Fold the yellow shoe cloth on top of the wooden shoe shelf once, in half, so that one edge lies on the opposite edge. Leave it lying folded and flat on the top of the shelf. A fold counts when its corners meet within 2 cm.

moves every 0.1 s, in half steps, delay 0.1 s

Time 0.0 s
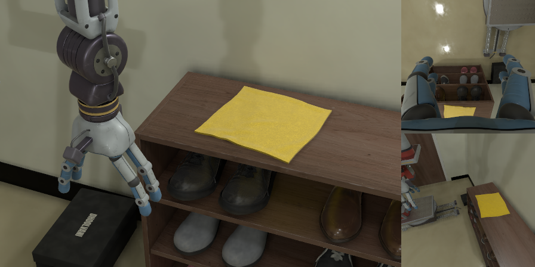C536 R457672446499600500408500540126t518426647i518574647m482574647r482426647e448515449

hold
R505502504t500504500i500496500m500496500r500504500
R514502513t500507500i500493500m500493500r500507500
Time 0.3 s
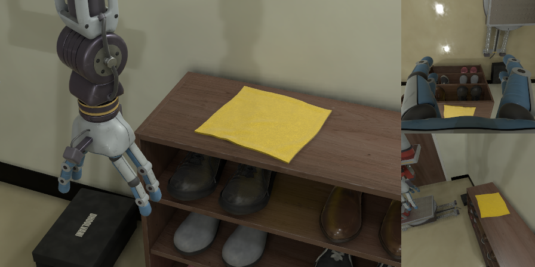C536 R457672446499600500408500540126t518426647i518574647m482574647r482426647e448515449

R520504519498502499500t500510500i500490500m500490500r500510500
R523504520t500510500i500490500m500490500r500510500
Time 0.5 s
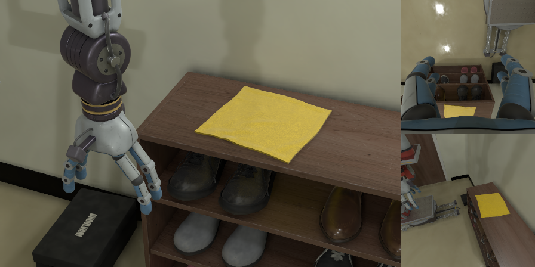C536 R458672447500600499408500540121t518432647i518568647m482568647r482432647e448516450

R523504520500502500500t500509500i500490500m500490500r500510500
R530504530t500507500i500489500m500489500r500511500
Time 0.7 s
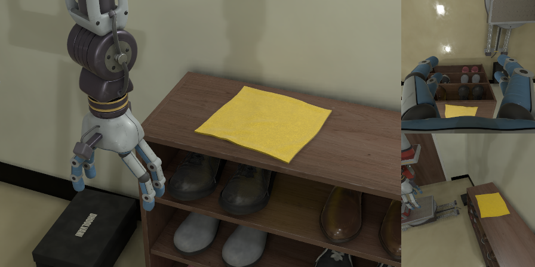C536 R460673449500600499409501541108t518438647i518562647m482562647r482438647e449516452

R551508551502504501500t500505500i500489500m500489500r500511500e520514545
R573512569502506501500t500505500i500489500m500489500r500511500
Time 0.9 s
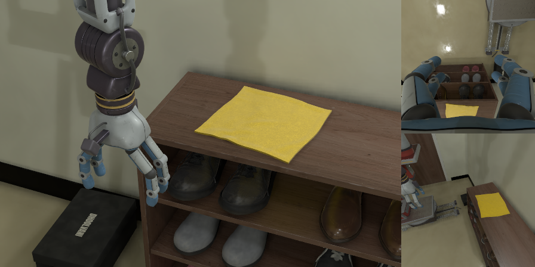C536 R463673452500600498409501541097t518443647i518555647m482555647r482445647e451517455

R588516592502506501500t500506500i500489500m500489500r500511500
R602502601504508500500t500507500i500489500m500489500r500511500
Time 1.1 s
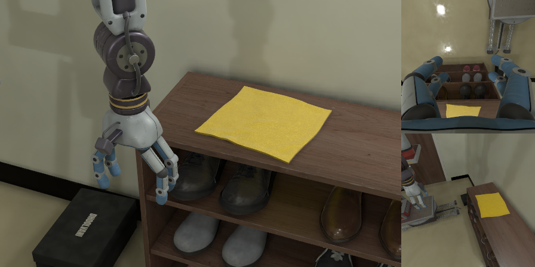C536 R468676457499600498409501542087t518446647i518549647m482549647r482451647e454520459

R606514615504508500500t500508500i500489500m500489500r500511500
R590516598503506499500t500509500i500489500m500489500r500511500
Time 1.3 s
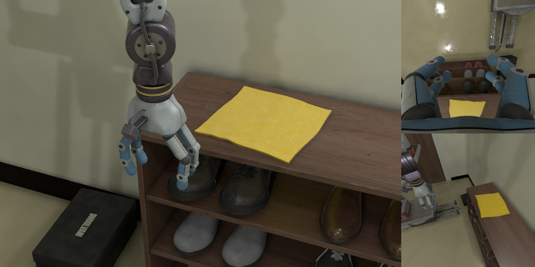C536 R479676468499600499410500544076t518450647i518542647m482542647r482458647e456521467

R579514579501506498500t500509500i500488500m500488500r500512500
R579516579500506500500t500509500i500488500m500488500r500512500
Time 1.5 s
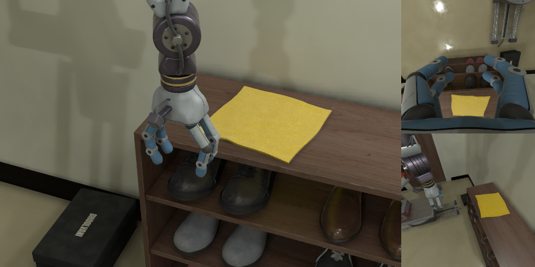C536 R487677477500600500411500546065t518456647i518536647m482536647r482464647e458524474

R579514579500506500500t500509500i500488500m500488500r500512500
R579516579501506498500t500509500i500494500m500494500r500506500
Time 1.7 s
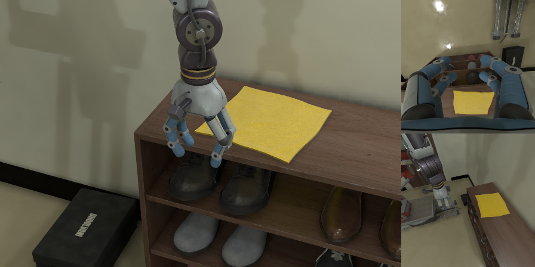C536 R495679484499600499412500548052t518461647i518529647m482529647r482471647e460528480

R581516580501506498500t500510500i500495500m500495500r500505500
R579518579503506499500t500511500
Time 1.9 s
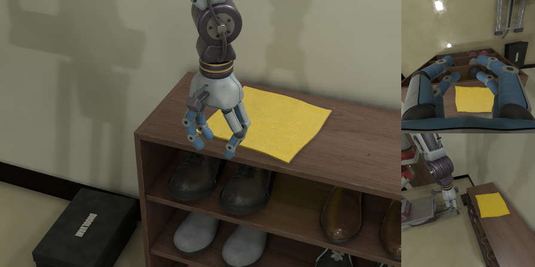C536 R503681493500600499413500550042t518467647i518525647m482525647r482475647e462532486

R578522581503506499500t500502499i500495499m500495499r500505499
R578524578501504498500t500509497i500485495m500485495r500515495
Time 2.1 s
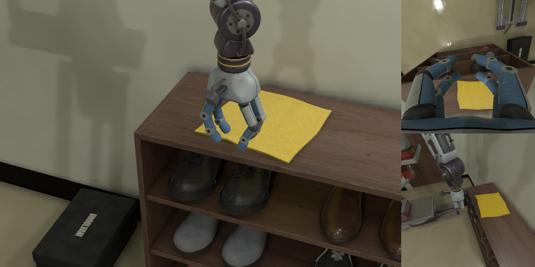C536 R511682501499600500414499552033t518473647i518523647m482523647r482477647e464537490

R578528578500504500500t500503500i500499500m500499500r500501500
R578530578500504500500t500504499i500497499m500497499r500503499
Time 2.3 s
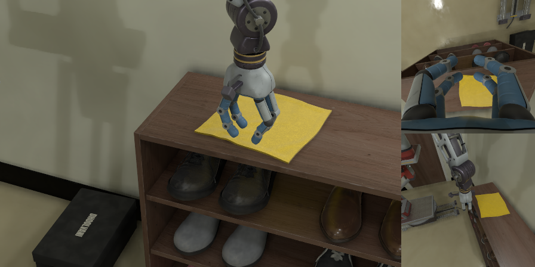C536 R519685509500600500415500553024t518476645i518516645m482516645r482484645e466543495

R578532578501504498500t500501501i500507502m500507502r500493502
R573530574i500505501m500505501r500495501
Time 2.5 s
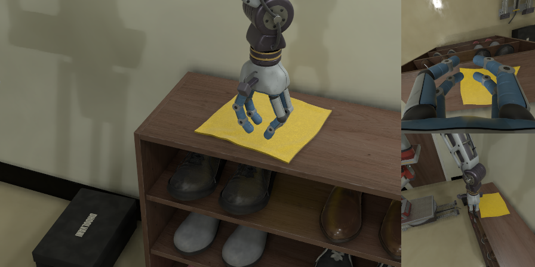C536 R527688516499600500416499554024t518478646i518517646m482517646r482483646e468551499

R566528566501502498500
R551522550
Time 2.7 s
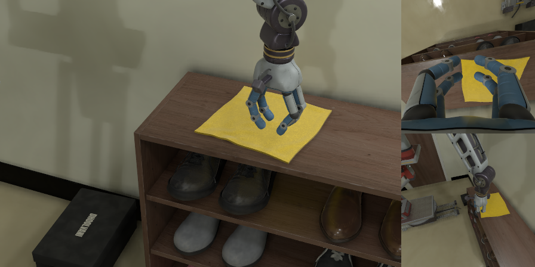C536 R534691524499600500416500555026t518478646i518521646m482521646r482479646e470560503

R529512527501502498500
hold
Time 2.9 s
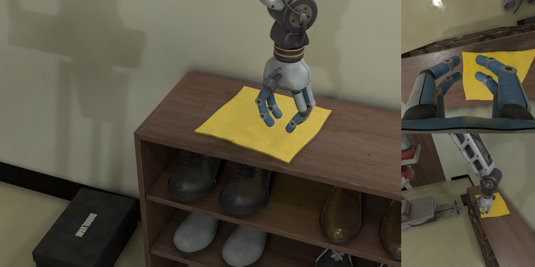C536 R539693528499600500417500555027t518478646i518522646m482522646r482478646e471568506

R500500500
hold
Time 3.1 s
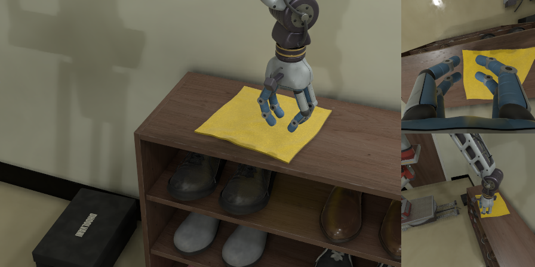C536 R539693529500600500417500556027t518478646i518522646m482522646r482478647e471570506

R500502500
R504522506500498500500
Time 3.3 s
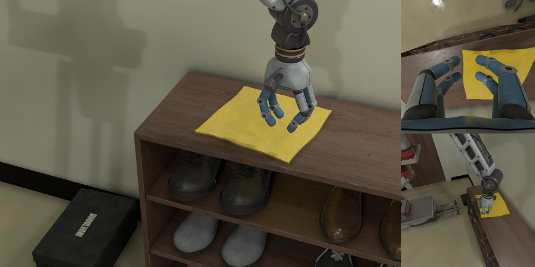C536 R539693529500600500417500556027t518478646i518522647m482522647r482478647e471569506

R505550513
R505574518500496500500
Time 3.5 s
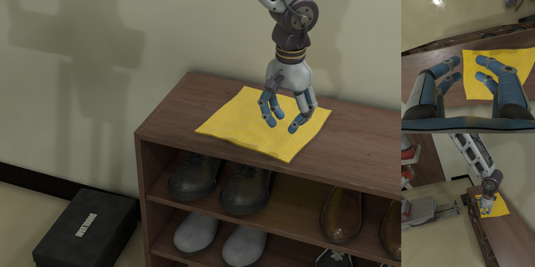C536 R540696529500600500416500555027t518478646i518522647m482522647r482478647e471571506

R505578518500496500500
R505572513
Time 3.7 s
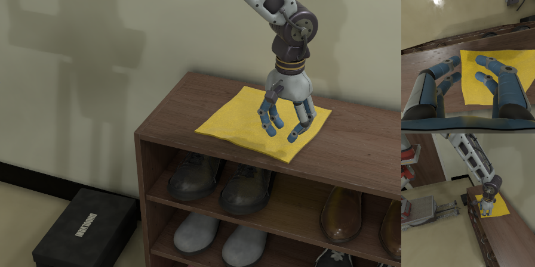C536 R540703531500600500416500554027t518478646i518522647m482522647r482478647e472578507

R503564508
R501548503
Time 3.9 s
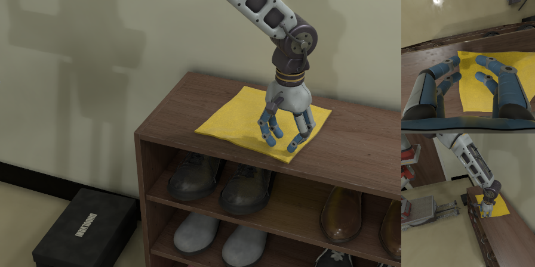C536 R541710533499600500415500553027t518478646i518522647m482522647r482478647e472587508

R500536500
R502518501
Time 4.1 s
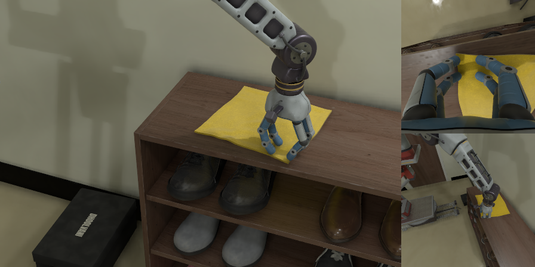C536 R540715533499600500415500553027t518478646i518522647m482522647r482478647e471593508

R500510500
hold
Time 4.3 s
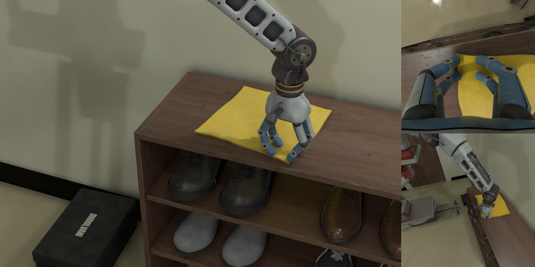C536 R541716533500600500415500553027t518479646i518522646m482522646r482479646e471595508

Rt500499501
hold
Rt500502500i500498500m500498500r500502500
Rt500505500i500496500m500496500r500504500
hold
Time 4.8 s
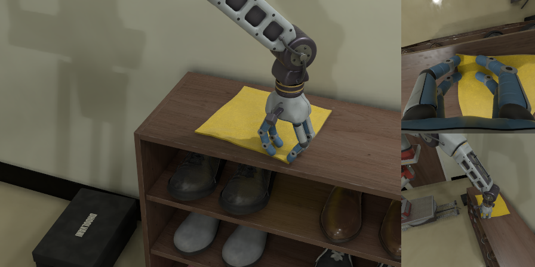C536 R541716533500600500415500553026t518480646i518522646m482522646r482479646e471595508

Rt500504500i500496500m500496500r500504500
Rt500505500i500496500m500496500r500504500
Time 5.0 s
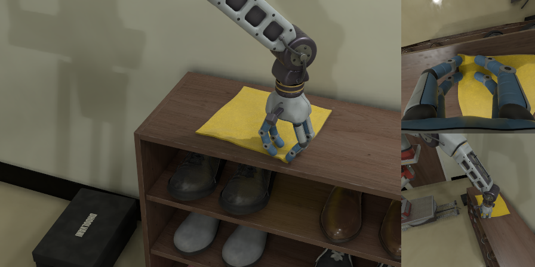C536 R541716533500600500415500553020t518483646i518519646m482519646r482482646e471595508

hold
Rt500504501i500497501m500496501r500504501
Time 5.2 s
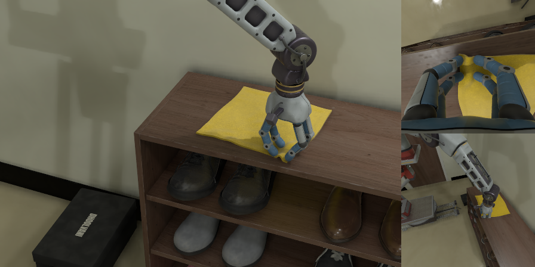C536 R541716533500600500415500553016t518486646i518517646m482518646r482484646e471595508

Rt500504501i500497501m500496501
Rt500505500i500497500m500496500r500504500
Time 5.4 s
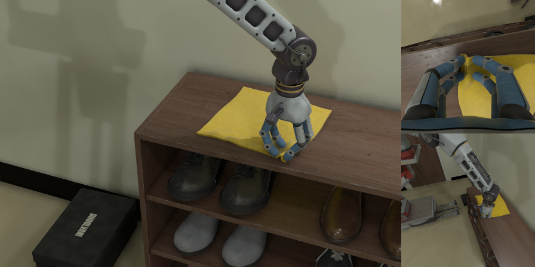C536 R541716533500600500415500553012t518488647i518516646m482516646r482485646e471595508

Rt500506500i500495500m500495500r500505500
R496510498t500506500i500495500m500495500r500505500
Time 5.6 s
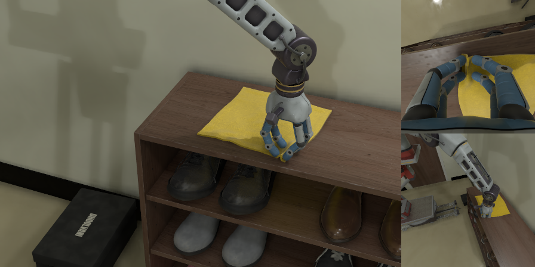C536 R541716533500600500415500553008t518491647i518515646m482514647r482487647e471595508

Rt500505500m500495500r500505500
Rt500506500i500494500m500494500r500505500
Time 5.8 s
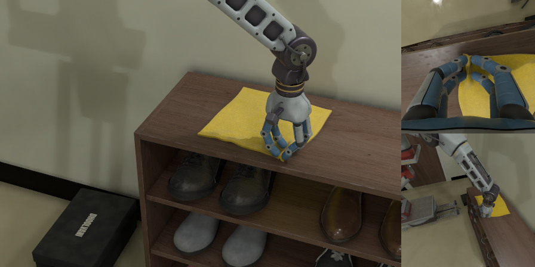C536 R541715533500600500415500553004t518493647i518513647m482513647r482489647e471595508

Rt500502499i500498499m500494499r500506499
Rm500493499r500506500
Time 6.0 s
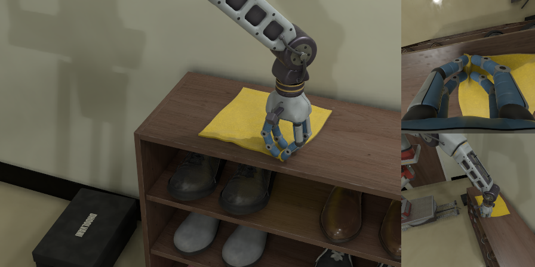C536 R541715533500600500415500553003t518495648i518513648m482512648r482491647e471595508

Rm500492499r500506500
Rt500504498i500495498m500494497r500504498
Rt500513494i500482492m500480490r500518490
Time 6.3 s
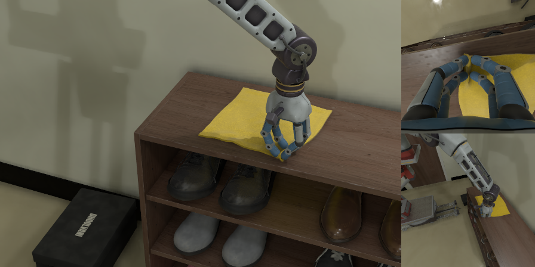C536 R541715533500600500415500553003t518494647i518513647m482511648r482492648e471594508

Rt500522487i500469483m500468480r500530480
Rt500526483i500463477m500462475r500536475
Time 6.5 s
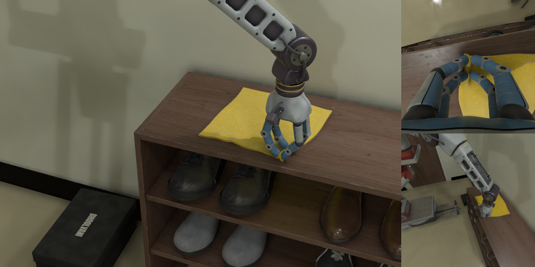C536 R541715533500600500415500553001t518495647i518513646m482511647r482493647e471594508

R496504500498500499500t500525484i500464478m500463476r500535476
R493488501496500494500
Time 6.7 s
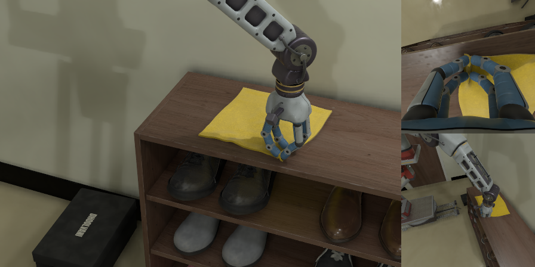C536 R541716533500600500415500553000t518496646i518512646m482510647r482494646e471595508

R487468505492500489500
R479446512490500484500
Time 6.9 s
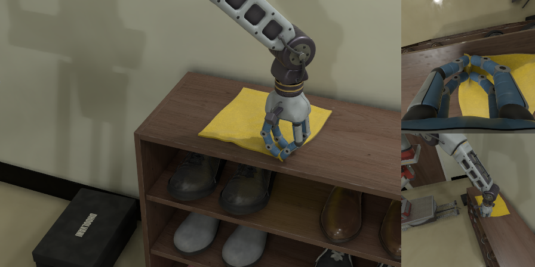C536 R541715533502600499415502553000t518496646i518512646m482510647r482494646e471592509

R468438520488500483500
R456440527489500481500
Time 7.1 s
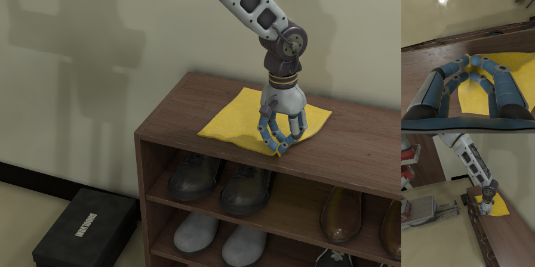C536 R539710534507600496416508553000t518496646i518512646m482510647r482494646e470583511

R446450534488500483500
R438460536488500483500
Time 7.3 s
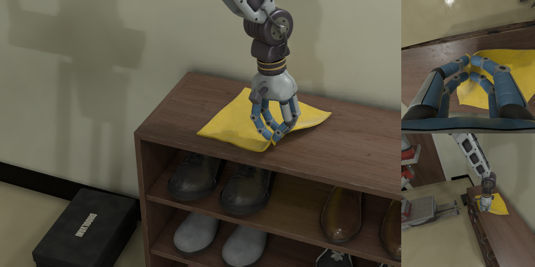C536 R535704536513599492416515553000t518496646i518512646m482510647r482494646e468573515

R435470537488500483500
R432480538490500484500
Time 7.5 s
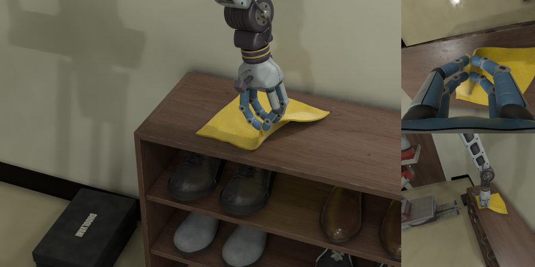C536 R529700539519597488418523552000t518496646i518511646m482510647r482494646e464565520

R444488533491500487500
R466496519i500465479
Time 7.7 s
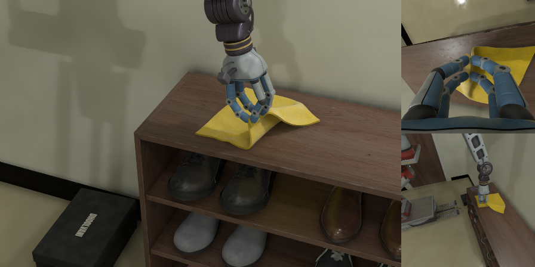C536 R523697543525596485419529551000t518496646i518511646m482510646r482493646e460560525

hold
hold
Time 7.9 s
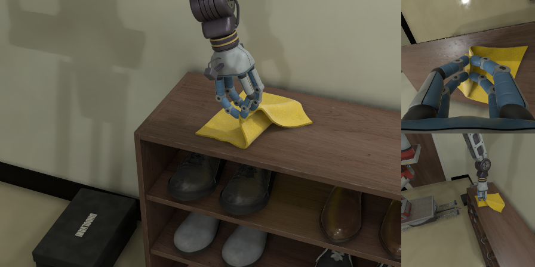C536 R519697545528594483420533550000t518496646i518511646m482510646r482493646e458558528

hold
hold
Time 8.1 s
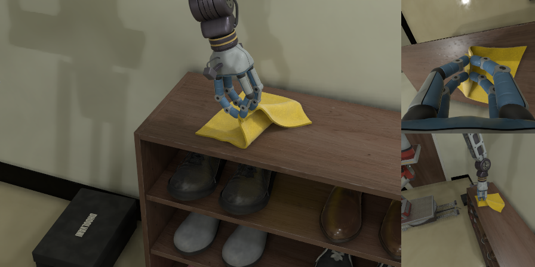C536 R519697545528594483420533550000t518496646i518511646m482510646r482493646e458558528

hold
hold
R475504515496500494500
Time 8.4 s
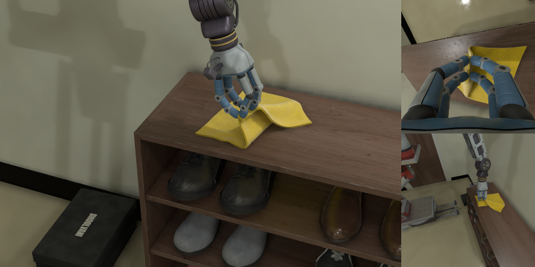C536 R519697545528594483420533550000t518496646i518511646m482510646r482493646e458559528

R448510528491500487500
R431520540487500480500
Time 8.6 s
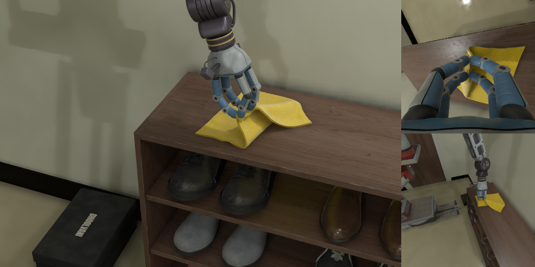C536 R516697546530593481421536550000t518496646i518511646m482510646r482493646e457558529

R433532536486500480500
R439550533486500478500
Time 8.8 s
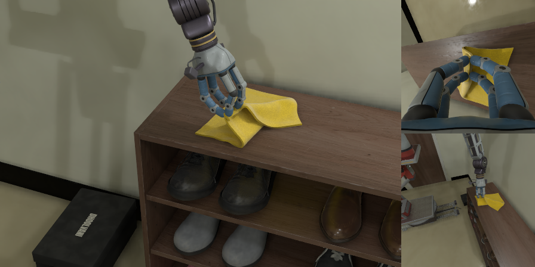C536 R509699550537590477424543548000t518496646i518511645m482509646r482493646e453559535

R451560527486500478500
R467558517487500480500
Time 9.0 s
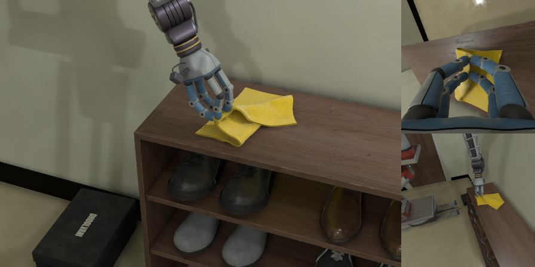C536 R504704553544586473427551545000t518496646i518511645m482509646r482493647e449563542

R482546509490500484500
R494526504
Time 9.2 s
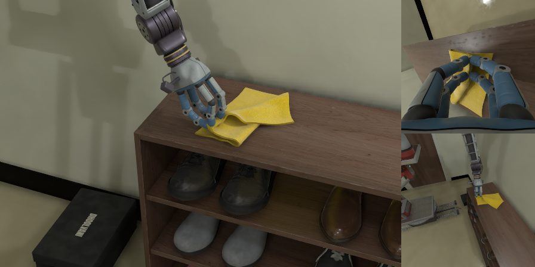C536 R501710555549582469431558543000t518496646i518511645m482509646r482493647e445570547

R499510502498500495500
hold
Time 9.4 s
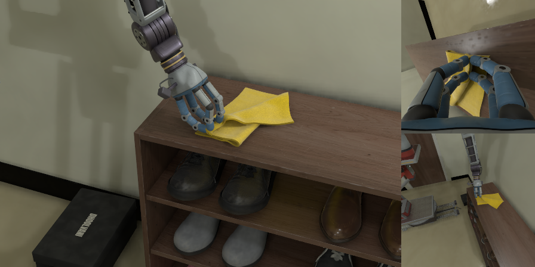C536 R501712555551580468432560542000t518496646i518511645m482509646r482493647e444574549

hold
hold
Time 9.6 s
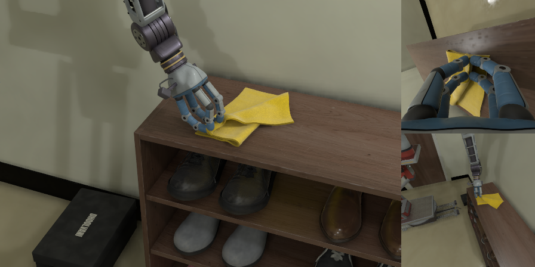C536 R501712555552579468433561542000t518496646i518511645m482509646r482493647e444575549

Rt500522486i500469482m500468480r500532479
R500498500t500507494i500484492m500484491r500515490
Rt500489500i500504500m500505499r500493499
R497498501t500483501i500511502m500513501r500486500
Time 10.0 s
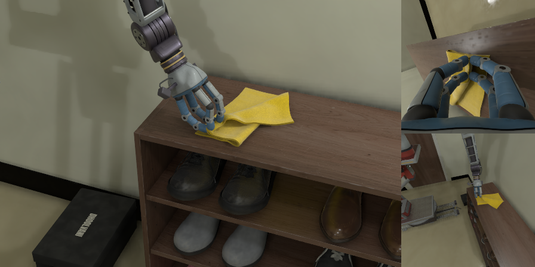C536 R501712555552579468433561542000t518494646i518510645m482509646r482492646e444575549

R495498502t500483501i500514502m500515502r500484501
R491496505t500489500r500488501
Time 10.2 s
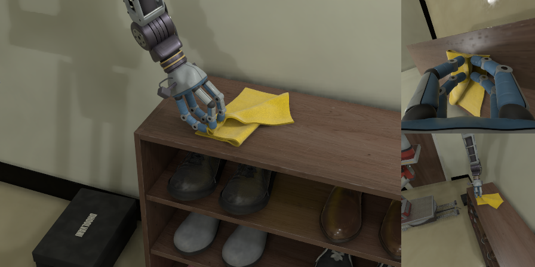C536 R500711555552579468433561542016t518483647i518516646m482515646r482485646e444574549

R483494512t500497500i500504500m500505500r500495500
R474492516t500501500m500501500
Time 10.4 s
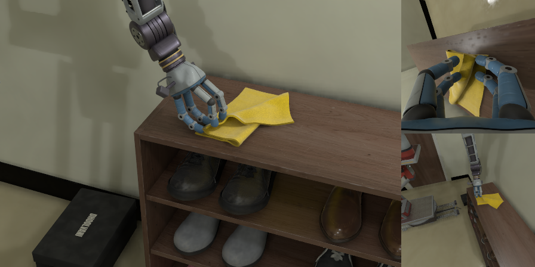C536 R500711555552579468433561542030t518477646i518523647m482522647r482477647e443574550

R467484522502502501500i500499500m500499500r500501500
R465474521506506501500m500499500
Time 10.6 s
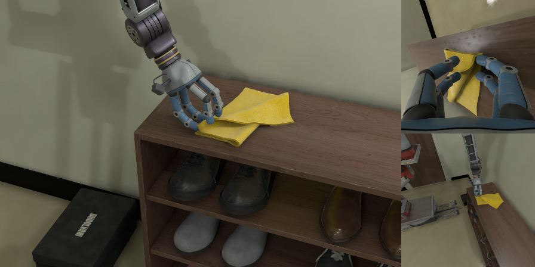C536 R497710557552579468433561542029t518477647i518523647m482523647r482477646e442573551

R477454515515514501500
R496442503523520502500
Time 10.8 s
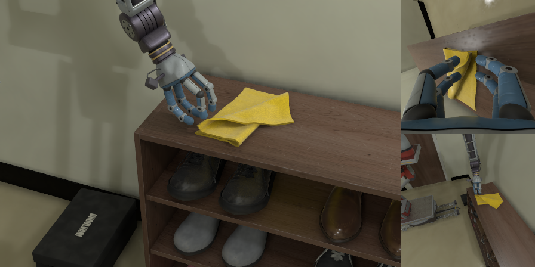C536 R493707560551580469434560546028t518478647i518522647m482522647r482478646e440570553

R519440498528524502500
R535450501528526502500
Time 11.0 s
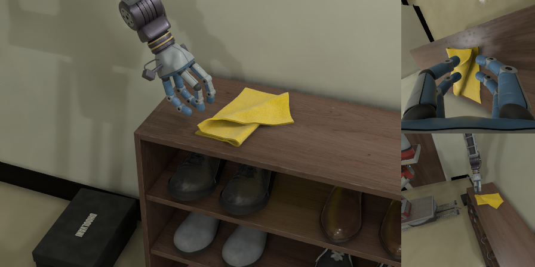C536 R493701560548583473437555556028t518478647i518522647m482522647r482478647e439563551

R558468508528526502500
R581482513528526502500
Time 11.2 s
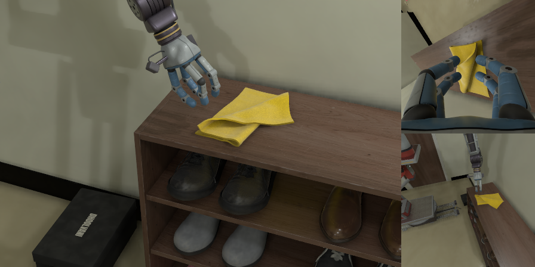C536 R497696560545586476443548566028t518478647i518522647m482522647r482478647e441558548

R590492515529524501500
R594494517529524501500
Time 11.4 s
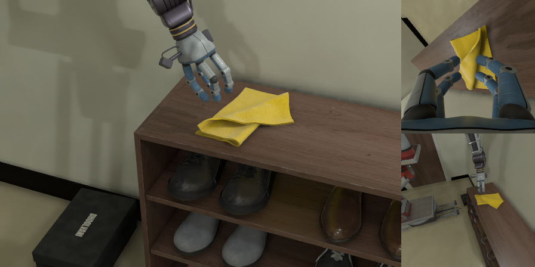C536 R506695562543588481449541575028t518478647i518522647m482522647r482478647e445557544

R596496518529524501500
R599496517529524501500
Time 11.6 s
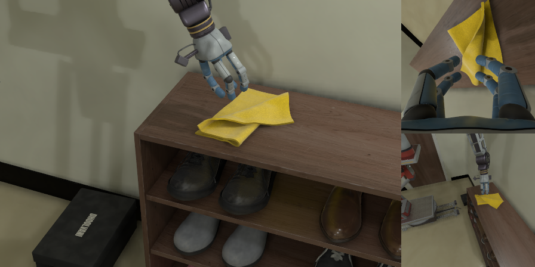C536 R515695564541590486455533583028t518478647i518522647m482522647r482478647e449559540

R597494516529524501500
R595496515529524501500
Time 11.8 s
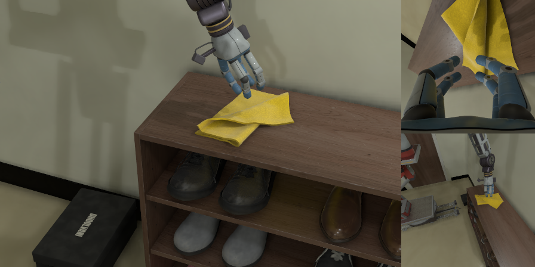C536 R524694566540591491463525589028t518478647i518522647m482522647r482478647e453562537

R592496516527524500500
R586496515527522500500
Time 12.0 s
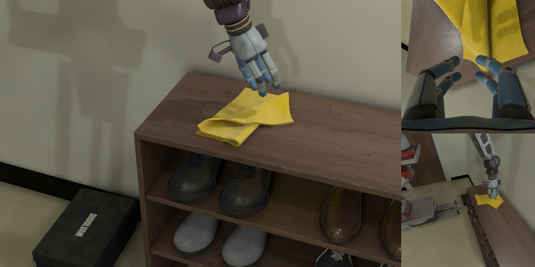C536 R534694567539592497470516594028t518478647i518522647m482522647r482478647e456566533

R576496513524520501500
R564498511520516501500
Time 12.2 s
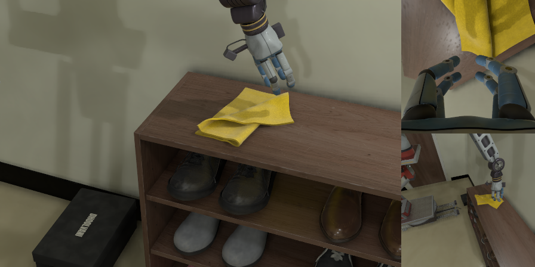C536 R542694569538592502478507597028t518478647i518522647m482522647r482478647e459571531

R540498509512510499500
R516500503
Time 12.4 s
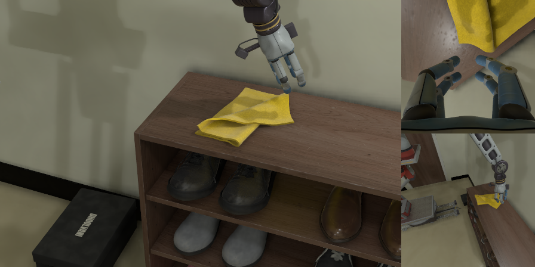C536 R548694570538592505483501599028t518478647i518522647m482522647r482478647e461576529

hold
hold
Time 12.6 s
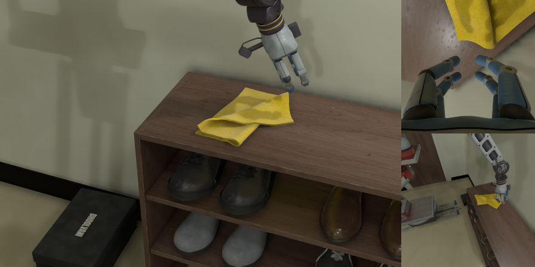C536 R549693571538592506484500599028t518478647i518522647m482522647r482478647e462578528

hold
R500526496
R499552493500502500500
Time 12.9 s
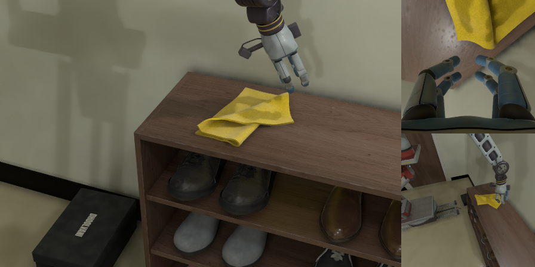C536 R549694571539592506484500599028t518478647i518522647m482522647r482478647e462577528

R498572490
R498568495
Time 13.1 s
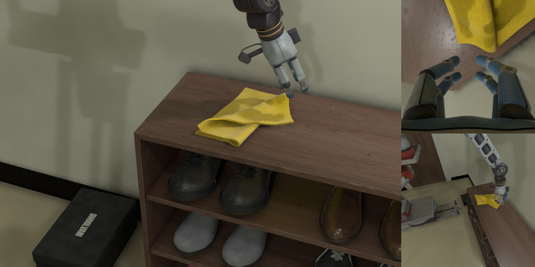C536 R549699570538592506484500599028t518478647i518522647m482522647r482478647e462582528

R500564496
R499554497
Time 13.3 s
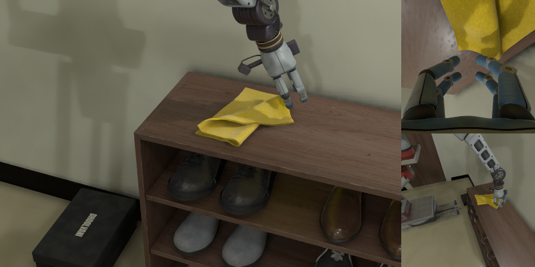C536 R549705569538592506485500599028t518478647i518522647m482522647r482478647e462588528

R500540500
R500528500
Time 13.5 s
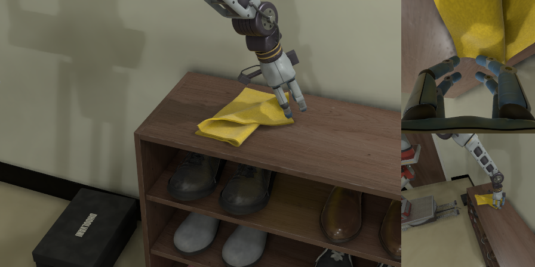C536 R549711569538592506485500599028t518478647i518522647m482522647r482478647e462594528

R500514500
R500506500
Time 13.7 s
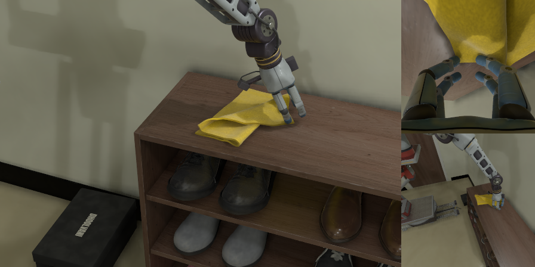C536 R549714569539592506485500599028t518478647i518522647m482522647r482478647e462597527

hold
hold
hold
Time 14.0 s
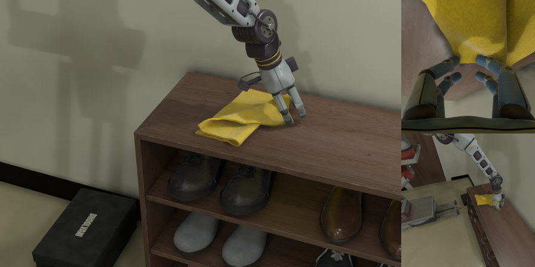C536 R549714569539592506485500599027t518478647i518521646m482522647r482478647e462598527

Rt500504500i500497500m500496500r500503500
Rt500505500i500496500m500495500r500505500
Rt500505500m500495500
Rt500505500i500496501m500494500r500505500
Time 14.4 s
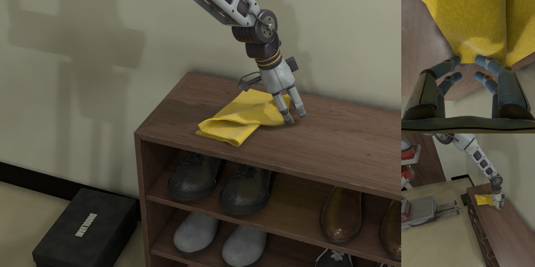C536 R549714569539592506485500599023t518481647i518520646m482520647r482480647e462598527

Rt500505500i500496501m500494500r500505500
Rt500505500i500496500m500494500r500505500
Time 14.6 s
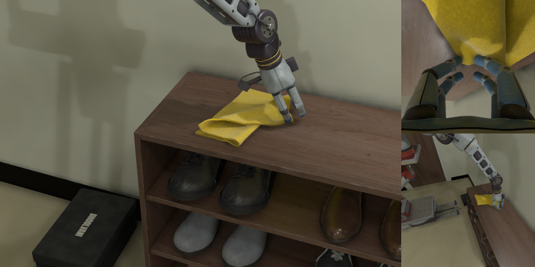C536 R549714569539592506485500599019t518483647i518518646m482517647r482483647e462598527

Rt500505500i500495500m500494500r500505500
Rt500505500i500495500m500494500r500505500
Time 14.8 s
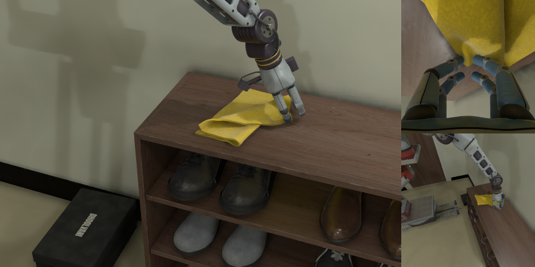C536 R549714569539592506485500599013t518487647i518516647m482513647r482486647e462598527

Rt500505500i500495500m500494500r500505500
Rt500505500i500495500m500494500r500505500
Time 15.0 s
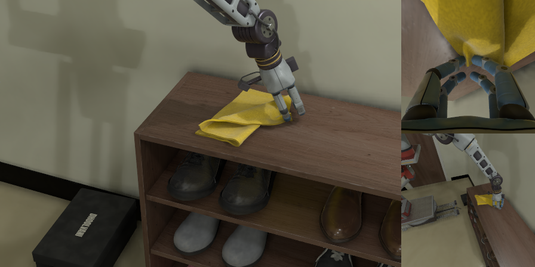C536 R549714569539592506485500599008t518489647i518514646m482510647r482488647e462598527

Rt500505500i500495500m500494500r500505500
Rt500505500i500495500m500494500r500505500
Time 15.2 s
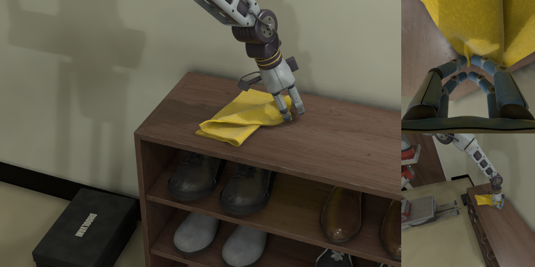C536 R549714569539592506485500599005t518492647i518513647m482507647r482491647e462598527

Rt500506499i500499499m500494499r500506499
Rt500502499i500499499r500507499
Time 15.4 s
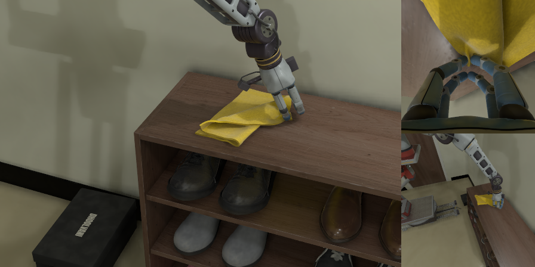C536 R549714569539592506485500599003t518493647i518512647m482505648r482492648e462597527

Rt500503498i500496498r500505498
Rt500512494i500481493m500481490r500518491
Rt500521489i500469484m500468480r500530481
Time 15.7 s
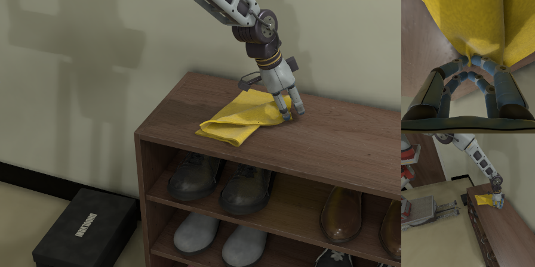C536 R549714569539592506485500599003t518494647i518513647m482505649r482493648e462597527

Rt500527483i500461476m500461471r500537473
R497496501496496498500
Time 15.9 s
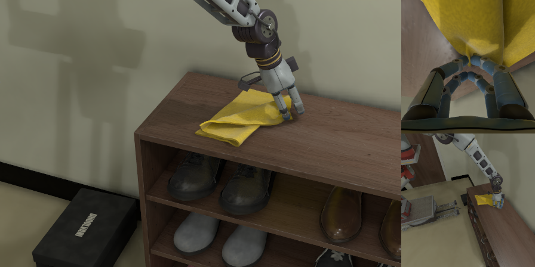C536 R549714569539592506485500599001t518495647i518512647m482504648r482494647e462598527

R496478505490488497500i500463477r500536475
R490458515485482495500
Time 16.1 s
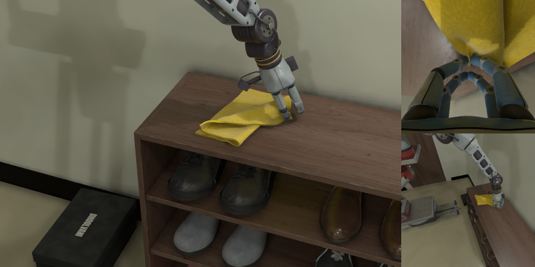C536 R549713569539592505483501599000t518495647i518511646m482503648r482494647e462597528

R484442528479476492500
R474442543478474491500
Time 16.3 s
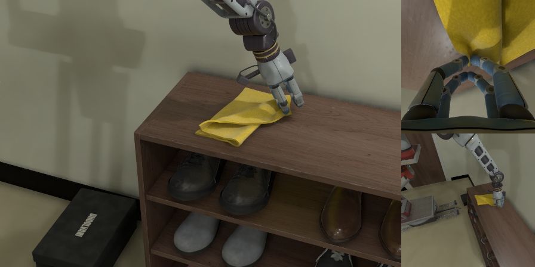C536 R548709571541591503476507597000t518495647i518511646m482503648r482494647e461593529

R467450553476472490500t500526484
R464462560476472490500
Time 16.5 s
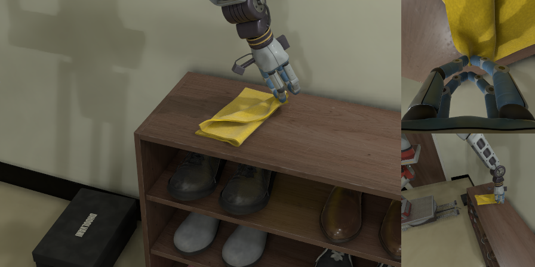C536 R545703575543590500467516593000t518495647i518511646m482503648r482494647e459587533

R460474563478474491500
R467486553483480494500
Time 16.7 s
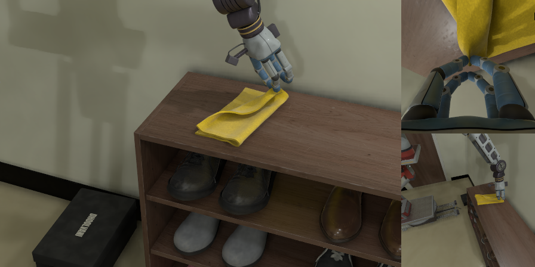C536 R542699581547588497459525588000t518495647i518511646m482503648r482494647e456584537

R481496529491488496500
R495500506496496498500
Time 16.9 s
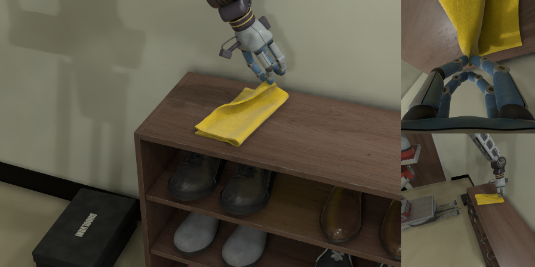C536 R538698586549587495454530584000t519495647i518511646m482503648r482494647e453584541

hold
R500500500
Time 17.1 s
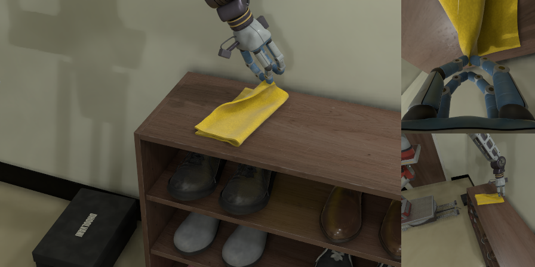C536 R538698586549587495454531583000t519495647i518511646m482503648r482494647e452584542

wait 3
R488504521493490496500
R477510542485482495500
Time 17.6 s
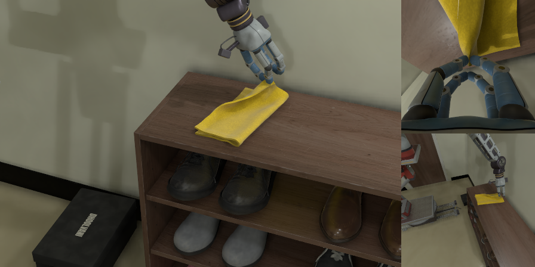C536 R538698586549587495454531583000t519495647i518511646m482503648r482494647e452584542

R470520557479476492500
R473528551478476491500
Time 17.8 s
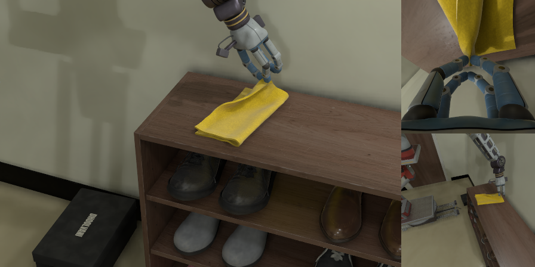C536 R536699590551586494449536579000t519495647i518511646m482503648r482494647e450586544

R474538543478474489500
R479544534480474490500
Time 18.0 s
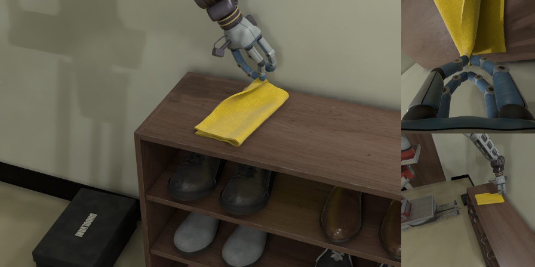C536 R534701595554584492444543571000t519495647i518511646m482503648r482494647e447592548

R487546522482476491500
R490540515483480494500
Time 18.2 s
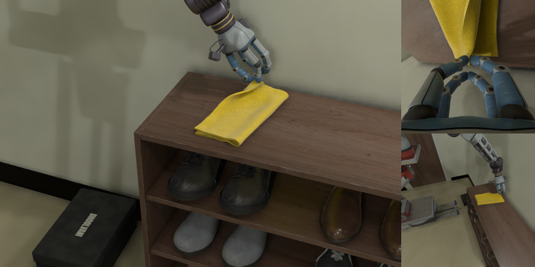C536 R531705599557581491440549563000t519495647i518511646m482503648r482494647e444598550

R495526506
R499510502496496498500
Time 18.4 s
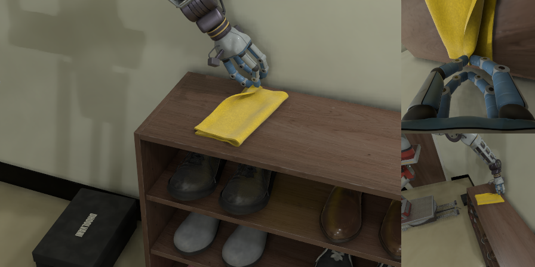C536 R530710600560580490436554555000t519495647i518511646m482503648r482494647e442604550

hold
R500500500
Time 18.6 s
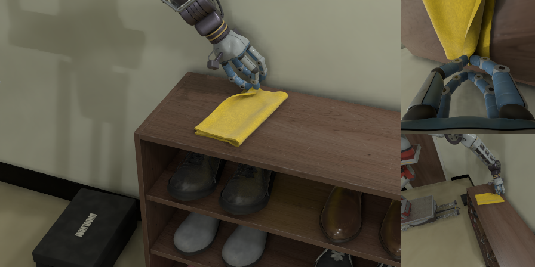C536 R530711601560579490436556553000t519495647i518511646m482503648r482494647e441606550

hold
Rt499523486i500467480m500467476r500532478
R500498500t500508494i500483491m500486489r500514490
Rt500490499i500503499m500509498r500492498
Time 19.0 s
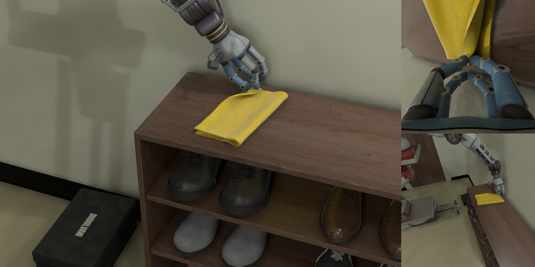C536 R530711601560579490436556553000t519495647i518511646m482503648r482494647e441606550

R499496502t500484500i500511500m500518499r500484500
R496498503t499483501i500514501m500517501
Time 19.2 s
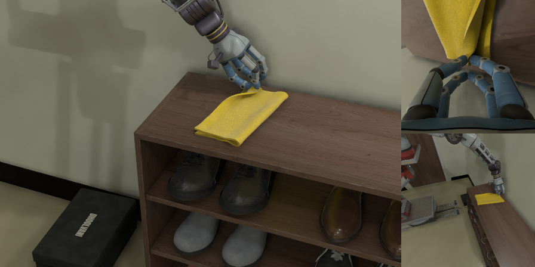C536 R530711601560579490436556553002t519492646i518510646m482505646r482493645e441606550

R494496504t499489501
R488496507t500497500i500504501
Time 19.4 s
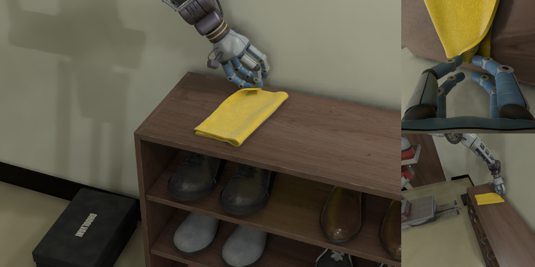C536 R530710601560579490436556553022t519480647i518518646m482517646r482483646e441605550

R476492513
R464486514i500499500
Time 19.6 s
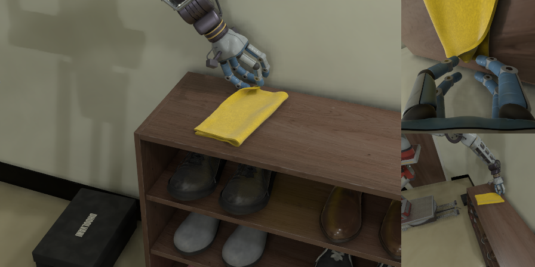C536 R529710601561579490436556553030t518476647i518523647m482521646r482479646e441604551

R459472511501500503500t500501500
R466454501500500509500
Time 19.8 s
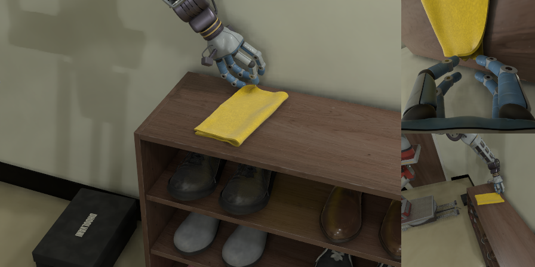C536 R526709603561579490436556553029t519477647i518522647m482521647r482478646e439601553

R479434488498500513500
R479426470497500519500
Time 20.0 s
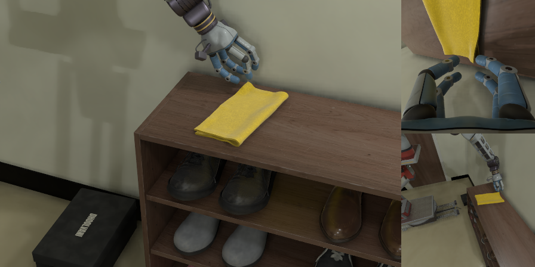C536 R522705603559580490435554553028t519478647i518522647m482522647r482478646e439593554

R465428454499500524500
R448440443498500528500
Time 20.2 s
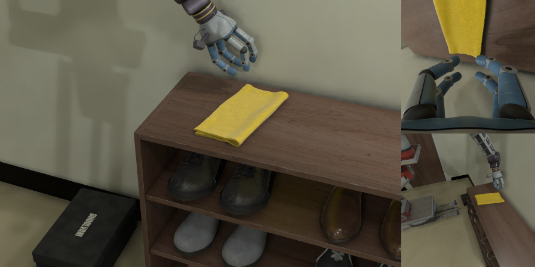C536 R520698601555583490432551552028t519478647i518522647m482522647r482478646e440583554

R438450441498500528500
R437460447498502526500
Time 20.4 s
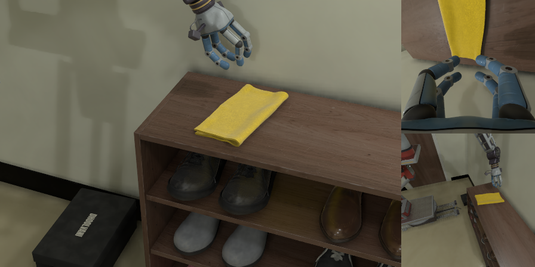C536 R515691595547588490427545552028t519478647i518522647m482522647r482478646e441570552

R443466452498502523500
R452472457497500521500
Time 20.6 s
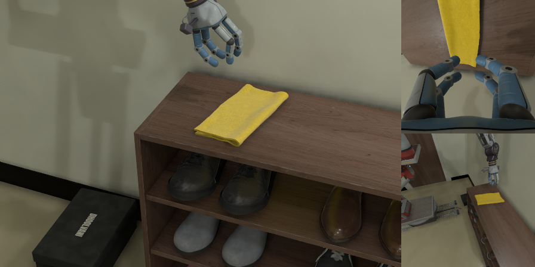C536 R508687590539591490424539552028t519478647i518522647m482522647r482478646e441560549

R460476463498500517500
R472482475498500513500
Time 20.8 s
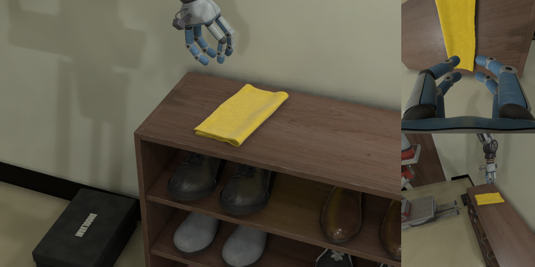C536 R503684586533594489422534552028t519478647i518522647m482522647r482478646e440554547

R486492488
hold
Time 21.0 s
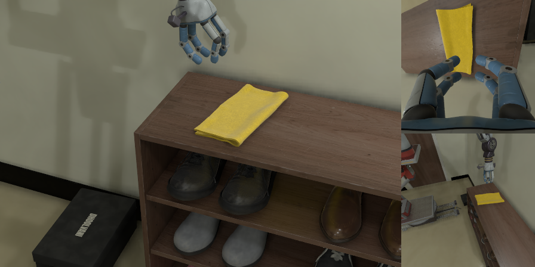C536 R499682583529595489420530552028t519478647i518522647m482522647r482478646e440550546

hold
hold
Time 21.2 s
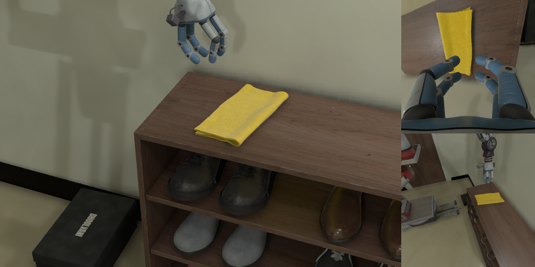C536 R499682582528595488420530552028t519478647i518522647m482522647r482478646e440550546

hold
hold
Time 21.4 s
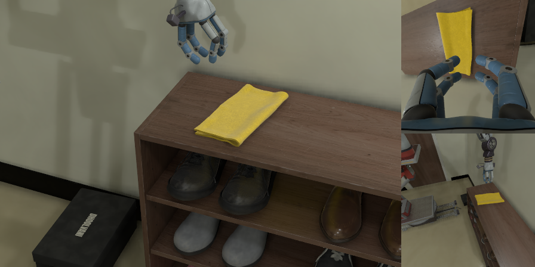C536 R499682582528595488420530552028t519478647i518522647m482522647r482478646e440550546

hold
hold
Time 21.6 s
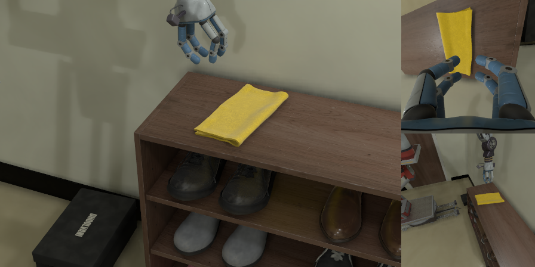C536 R499682582528595488420530552028t519478647i518522647m482522647r482478646e440550546

hold
hold
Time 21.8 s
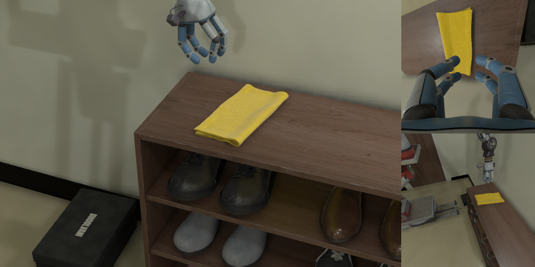C536 R499682582528595488420530552028t519478647i518522647m482522647r482478646e440550546

done
